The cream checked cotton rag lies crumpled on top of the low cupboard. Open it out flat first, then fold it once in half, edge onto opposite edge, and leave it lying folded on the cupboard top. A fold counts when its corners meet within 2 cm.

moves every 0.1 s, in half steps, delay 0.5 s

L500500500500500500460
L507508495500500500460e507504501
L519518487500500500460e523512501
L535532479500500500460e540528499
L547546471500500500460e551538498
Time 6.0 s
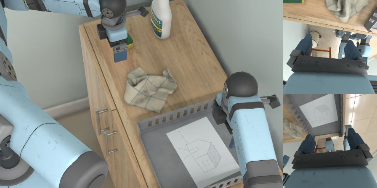C556 R558764403500600500535500406094e563726303 L482778481500600500535500406094e389753511

L553554466500500500463e560554490
L559556463
L560558461e565562478
L557558462e561536485
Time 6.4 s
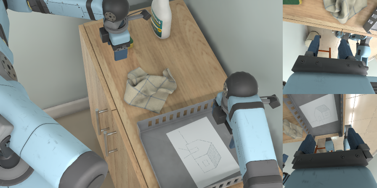C556 R558764403500600500535500406094e563726303 L485781479500600500535500406045e391754511

L556556463e557532484
L552552465
L542542470
L529530480
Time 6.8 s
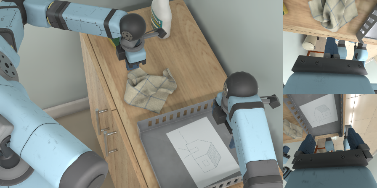C556 R558764403500600500535500406094e563726303 L497793472499600500534500406000e405767508

L516516490
L505506497
L502500501
hold
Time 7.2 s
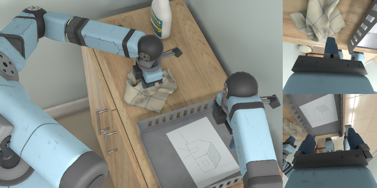C556 R558765403500600500535500406094e563726303 L509805464499600500534500406000e418776504

hold
L500510500
L500526500
L500544500503500500500
L497556500504500501500
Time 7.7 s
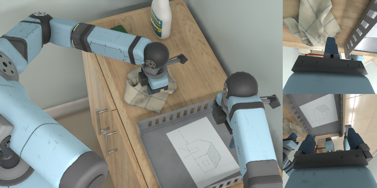C556 R558764403500600500535500406094e563726303 L513808462500600500534500406000e423779501

L497554500
L500542500502500501500
L500530500
L500524500501500498518
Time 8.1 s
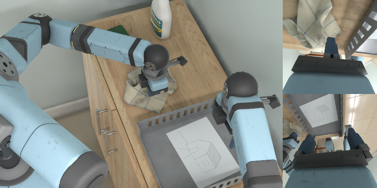C556 R558764403500600500535500406094e563726303 L513812462500600500535500406000e422780501

L496516505
L494506513498500499536
L493502518
L493502518499500502528
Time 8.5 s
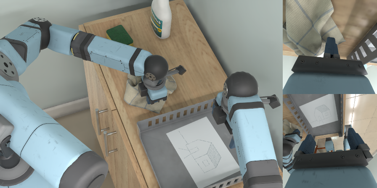C556 R558764403500600500535500406094e563726303 L512823462499600502535503406000e421783499

L492502519
L492502519500500500519
L494502521
L494502521500500500518
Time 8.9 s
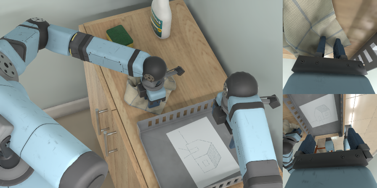C556 R558764403500600500535500406094e563726303 L512826464500600502535502406035e419783499

L492502519
L492502519
L493502515
hold
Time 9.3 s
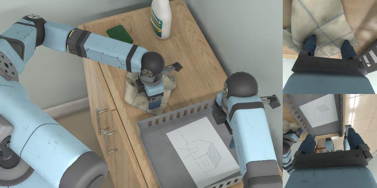C556 R558764403500600500535500406094e563726303 L510826468499600501535501406072e416781501

hold
hold
hold
L489502501498488499500
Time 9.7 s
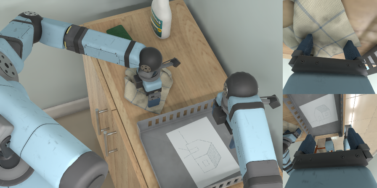C556 R558764403500600500535500406094e563726303 L509826472499600501535501406090e414779502

L476504504498472499500
L464504507498458499500
L454504509497446500500
L448504510497438500500
L448504510499438502500
L450504508500444503500
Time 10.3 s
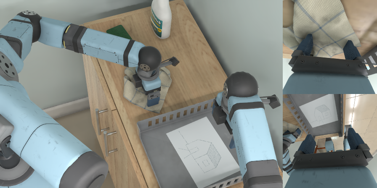C556 R558765403500600500535500406094e563726303 L507826472500600501538501408090e412779502

L451502506502454504500
L448500501502472504500
L444500496501486506500
L448500494501494506500e469458513
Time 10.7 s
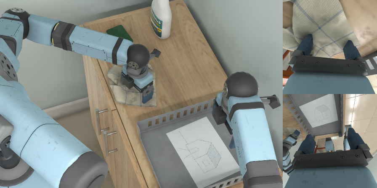C556 R558764403500600500535500406094e563726303 L498826474500600500570500429090e402777503

L460502496
L477502497
hold
hold
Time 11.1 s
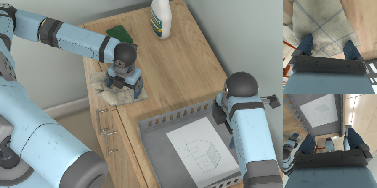C556 R558765403500600500535500406094e563726303 L487825475498600501590503456090e393772504

hold
hold
L489502517502488501500
L478502534502476501500
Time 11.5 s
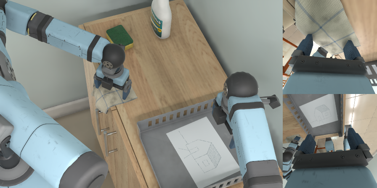C556 R558764403500600500535500406094e563726303 L479825474496600502591504458090e387764507

L472502544502466501500
L471502546499460502500
L472504537499452502500
L478502524502446501500
L480502518502446501500
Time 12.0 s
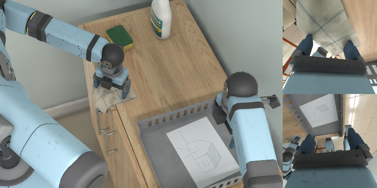C556 R558765403500600500535500406094e563726303 L478825476496600502592504462090e386763507

L480504515499448502500
L484502510499458502500
L489502507500472503500
L493502505502486501500
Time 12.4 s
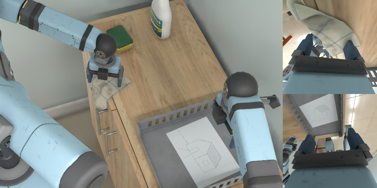C556 R558764403500600500535500406094e563726303 L472825484496600500600504491090e381751509

L497504503
hold
L500502500499500502500
hold
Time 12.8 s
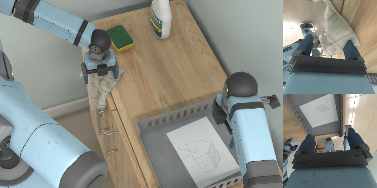C556 R558764403500600500535500406094e563726303 L468825487496600498596504528090e378744510

hold
hold
hold
hold
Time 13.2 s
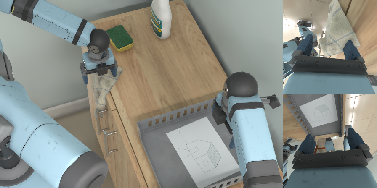C556 R558764403500600500535500406094e563726303 L467825488496600499594504535090e378742511

hold
hold
hold
hold
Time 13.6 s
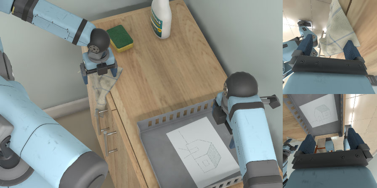C556 R558764403500600500535500406094e563726303 L467825488496600498594504535090e378742511

hold
hold
hold
hold
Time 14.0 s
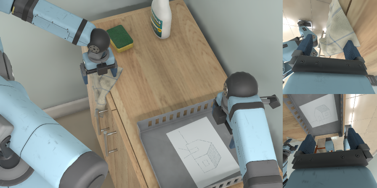C556 R558764403500600500535500406094e563726303 L467825488496600498594504535090e378742511

hold
hold
hold
hold
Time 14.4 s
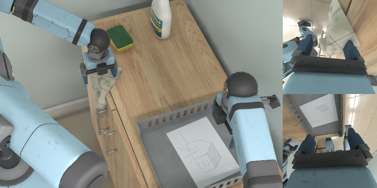C556 R558764403500600500535500406094e563726303 L467825488496600498594504535090e378742511

hold
L522502505
L544502510
L555504514
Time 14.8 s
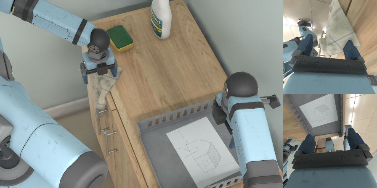C556 R558764403500600500535500406094e563726303 L467825488496600498594504535090e378742511

L561504514
L565502512500496500500
L568504509500488500500
L572504507501476498500
L574504504503466497500
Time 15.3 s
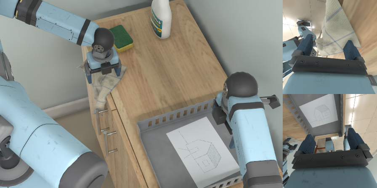C556 R558764403500600500535500406094e563726303 L472825489496600498594505535090e380750509

L576504505503464497500
L575504507503464497500
L572504510503464497500
L571504508501462498500
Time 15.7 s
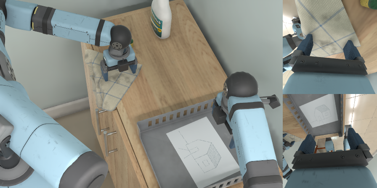C556 R558764403500600500535500406094e563726303 L485825492496600498592504539090e389767506

L568504509500460500500
L563502508500460500500
L552502506500466500500
L539500506500474500500
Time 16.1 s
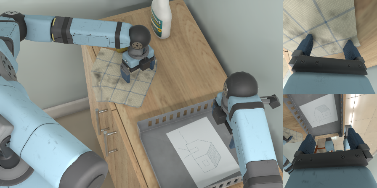C556 R558764403500600500535500406094e563726303 L502826493499600499578501562090e402780501

L520482504500486500500e521496499
L507460501500498500500e510484510
L511448493501520498500
L520448488500540500460
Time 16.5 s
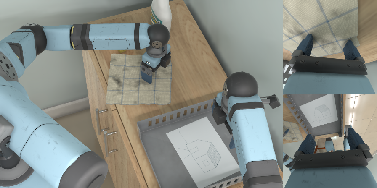C556 R558764403500600500535500406094e563726303 L517826495500600500556500583090e417788496

L528454484500552500460
L534464481500560500460
L531470481500562500500
L528476482500556500500
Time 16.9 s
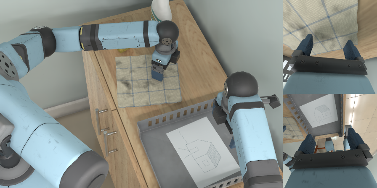C556 R558765403500600500535500406094e563726303 L522822496500600500546500589090e423788495

L521484486500542500500
L515490491500530500500
L508494496
L503498500498504499500
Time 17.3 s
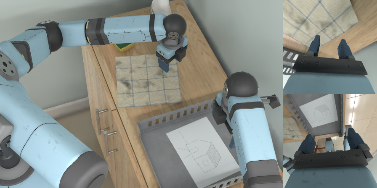C556 R558765403500600500535500406094e563726303 L528811492500600500576500565050e430783497

hold
hold
L477504497500502500500
L451508494500506500500
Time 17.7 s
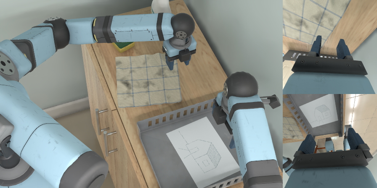C556 R558764403500600500535500406094e563726303 L533807489500600500593500536046e435781498

L427514492500512500500e427488523
L410518491500514500500
L400518490500516500500
L395518489499516502500
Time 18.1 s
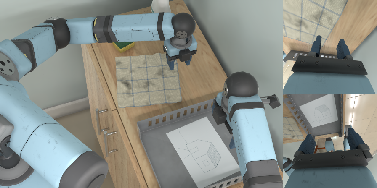C556 R558764403500600500535500406094e563726303 L533807489500600500594500534046e435781498

L398518489499516502500
L408518489500514500500
L428514493500510500500
L450510495499508502500
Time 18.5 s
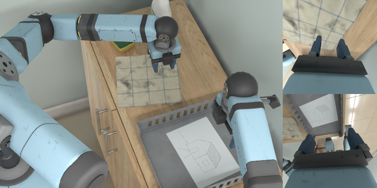C556 R558765403500600500535500406094e563726303 L518810487501600500596499527046e420779502

L476506498
L493502499
hold
hold
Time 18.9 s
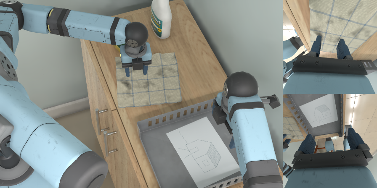C556 R558764403500600500535500406094e563726303 L496814485501600500599499515046e398769507

L500516500
L500532500
L500538500
L500534500
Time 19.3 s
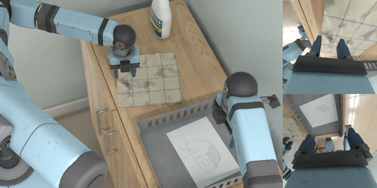C556 R558765403500600500535500406094e563726303 L489815484500600500599500511046e392764508

L500528500
L500522500500500500491
L504512501
L507504501500500500490
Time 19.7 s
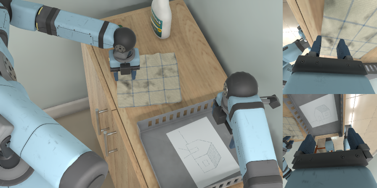C556 R558764403500600500535500406094e563726303 L489820484500600500599500511046e392765507

L510502500500500500490
L510500500500500500490
L509502502500500500490
L509502502501500498490
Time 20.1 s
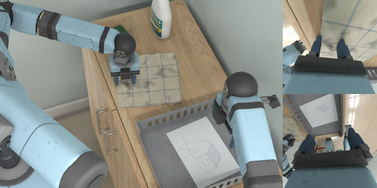C556 R558764403500600500535500406094e563726303 L489826484500600499599500511040e392768506

L510500500501500498491
L510502500500500500492
L509502502500500500495
L509500502
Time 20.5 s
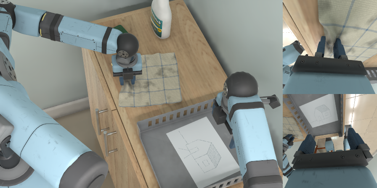C556 R558764403500600500535500406094e563726303 L491826484500600499599500511018e394770505

hold
hold
hold
L503498500
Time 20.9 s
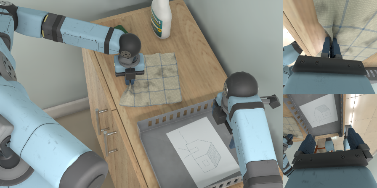C556 R558764403500600500535500406094e563726303 L493826485500600500599500511002e395771505

L512482502499500504500
L523466503498500512500
L542460506499500517500
L557464506498500519500
L572476507498500519500e598520490
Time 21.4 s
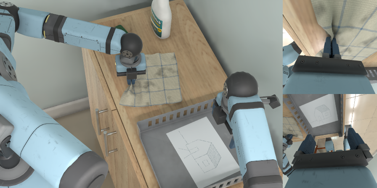C556 R558764403500600500535500406094e563726303 L494826485500600500599500511002e396772505

L576492508498500519500e603496497
L566508508499500514500e587480501
L552520506500500510500e565488496
L537528505499500507500e547504490
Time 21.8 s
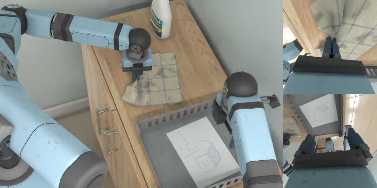C556 R558764403500600500535500406094e563726303 L499819486492600499599508511002e405775504

L529526503501500506500
L516516503
hold
L497500500500500500500
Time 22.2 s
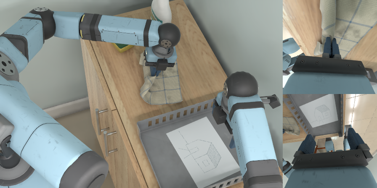C556 R558764403500600500535500406094e563726303 L515817487479598497597521511002e426775503

hold
L500500500
hold
L504500501
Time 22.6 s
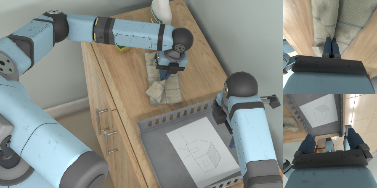C556 R559765403500600500535500406094e563726303 L522822488474597497596526511002e434776501

L512500502
L513500500500500500524
hold
hold
hold
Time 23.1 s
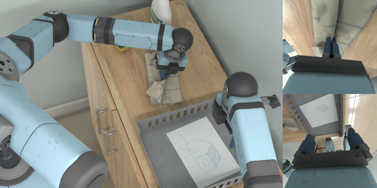C556 R558765403500600500535500406094e563726303 L521822488474597497596526511002e434776501

hold
hold
L500488500e501488506
L500468500e503470515
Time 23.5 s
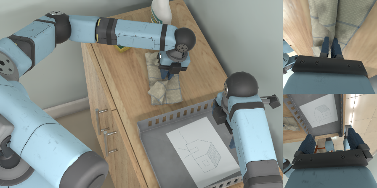C556 R558765403500600500535500406094e563726303 L523822488474597497596526511021e436777500

L490456500502502491474e480464525
L470456499502504476500e438468532
L458476497502504466500
L454510496502504463500
L465538495502504473500
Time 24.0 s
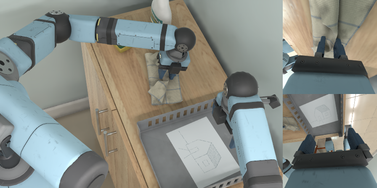C556 R558764403500600500535500406094e563726303 L523821488474597497596526511026e436776501

L486550499500502487500
L499548502
L500538500500500500500
L503522500502500501519
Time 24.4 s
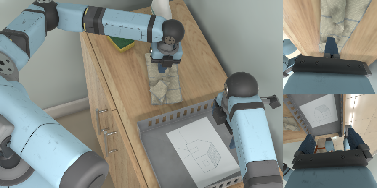C556 R558765403500600500535500406094e563726303 L518813488490600499599510509000e424769507

L513508500
L522500502499500502538
L522500502
L522500502500500500533
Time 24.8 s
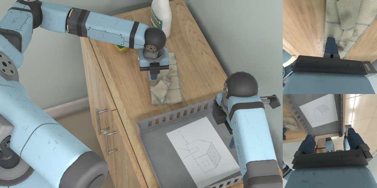C556 R558765403500600500535500406094e563726303 L514823487503600500600497508000e414769507

L520500501
L520502501500500500519
L522500502
L522500502500500500519
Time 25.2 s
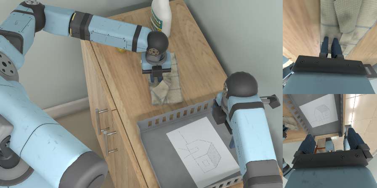C556 R558764403500600500535500406094e563726303 L516825487502600500600498507023e417771506

L522500502
L514500501
hold
L501492498
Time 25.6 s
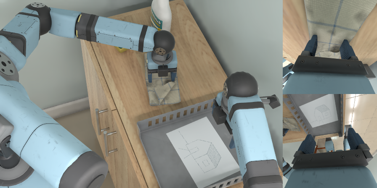C556 R558764403500600500535500406094e563726303 L521825488502600500600498508075e421773505

L500478500
L494458501500500500460
L486440499502500501460
L474436497500500503460
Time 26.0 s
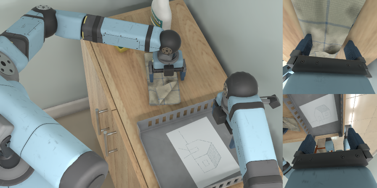C556 R558765403500600500535500406094e563726303 L525825488502600500600498507094e425774504

L465440495499500502460e475466518
L467452496499500502460
L474466497500500503463
L485480496
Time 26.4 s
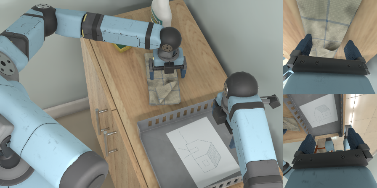C556 R558765403500600500535500406094e563726303 L524820488502600500600498508094e425773505

hold
hold
hold
L498506499498512499500
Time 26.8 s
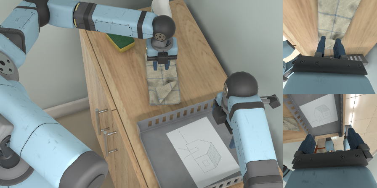C556 R558764403500600500535500406094e563726303 L518807487501600500600499508016e420766508

L495512496498526499500
L492520491501540498500
L490526487500550497500
L490528487498556499500
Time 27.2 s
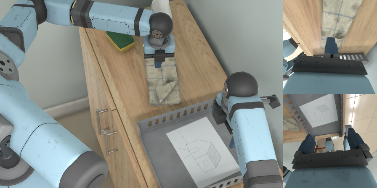C556 R558765403500600500535500406094e563726303 L516805487500600500600500508000e419765509

L490530490500558497500
L492536491500548497500
L492542491498534499500
L495544493500518500500
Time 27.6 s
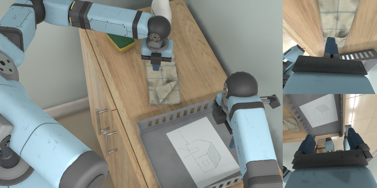C556 R558764403500600500535500406094e563726303 L515808485501600500599499484000e417765509

L498546499500506500500
L500538500
L501526498500500500519
L508514494
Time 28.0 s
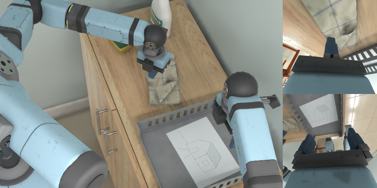C556 R558764403500600500535500406094e563726303 L513815483502600498585497447000e415765509

L513504490502500501538
L516500490
L517500488500500500519
L517500488500500500500
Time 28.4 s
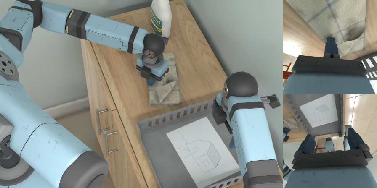C556 R558765403500600500535500406094e563726303 L512824482502600498582497443000e415768508

L517500488502500501519
L519500487e521504496
L517500488500500500519
L517500488
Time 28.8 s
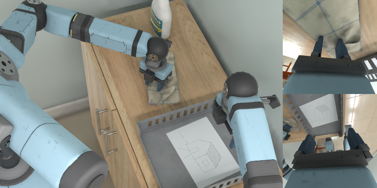C556 R558765403500600500535500406094e563726303 L515825480502600499582498443048e418770507

L516500490
L511500493
L503496497
L498478499
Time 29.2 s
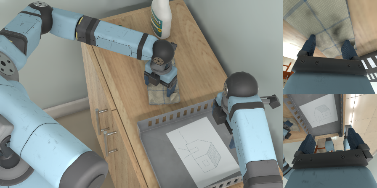C556 R558765403500600500535500406094e563726303 L519825477501600499582499443086e422772505

L496454502
L479432504500502500500
L458422507500506500500
L437424511500508500500
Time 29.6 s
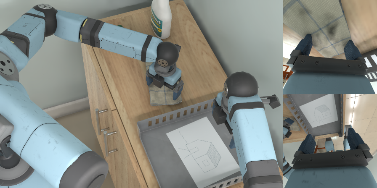C556 R558765403500600500535500406094e563726303 L522825476501600499582499443094e426773504

L423428512500510500500
L419432511500512503500
L419434511500512503500
L420436512500510503500
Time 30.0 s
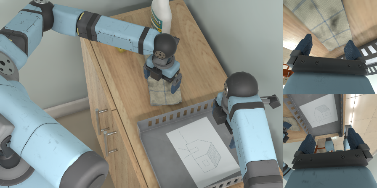C556 R559765403500600500535500406094e563726303 L519814476501600499581498442094e424770506

L426440512500510503500
L443452510499508502500
L461470507499506502500
L482486503
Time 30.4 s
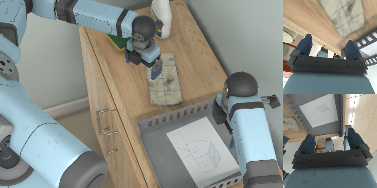C556 R558764403500600500535500406094e563726303 L502798479501600500576499435094e410757512

L496496502
L500500500500500500500
hold
hold
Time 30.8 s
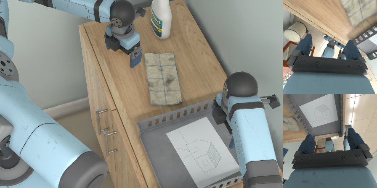C556 R558764403500600500535500406094e563726303 L488785481500600500572500430094e394742515

hold
hold
hold
hold
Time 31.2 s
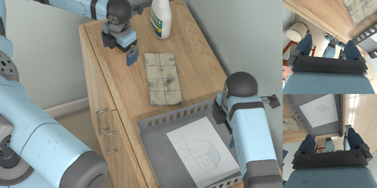C556 R558765403500600500535500406094e563726303 L486784481500600500571500429094e392739515

hold
hold
hold
hold
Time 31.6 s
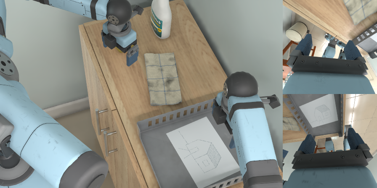C556 R558765403500600500535500406094e563726303 L486784481500600500571500429094e392739515

hold
hold
hold
hold
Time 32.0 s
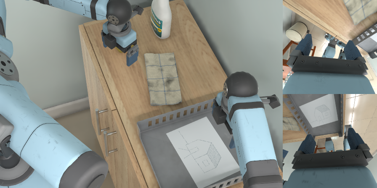C556 R558764403500600500535500406094e563726303 L486784481500600500571500429094e392739515

done
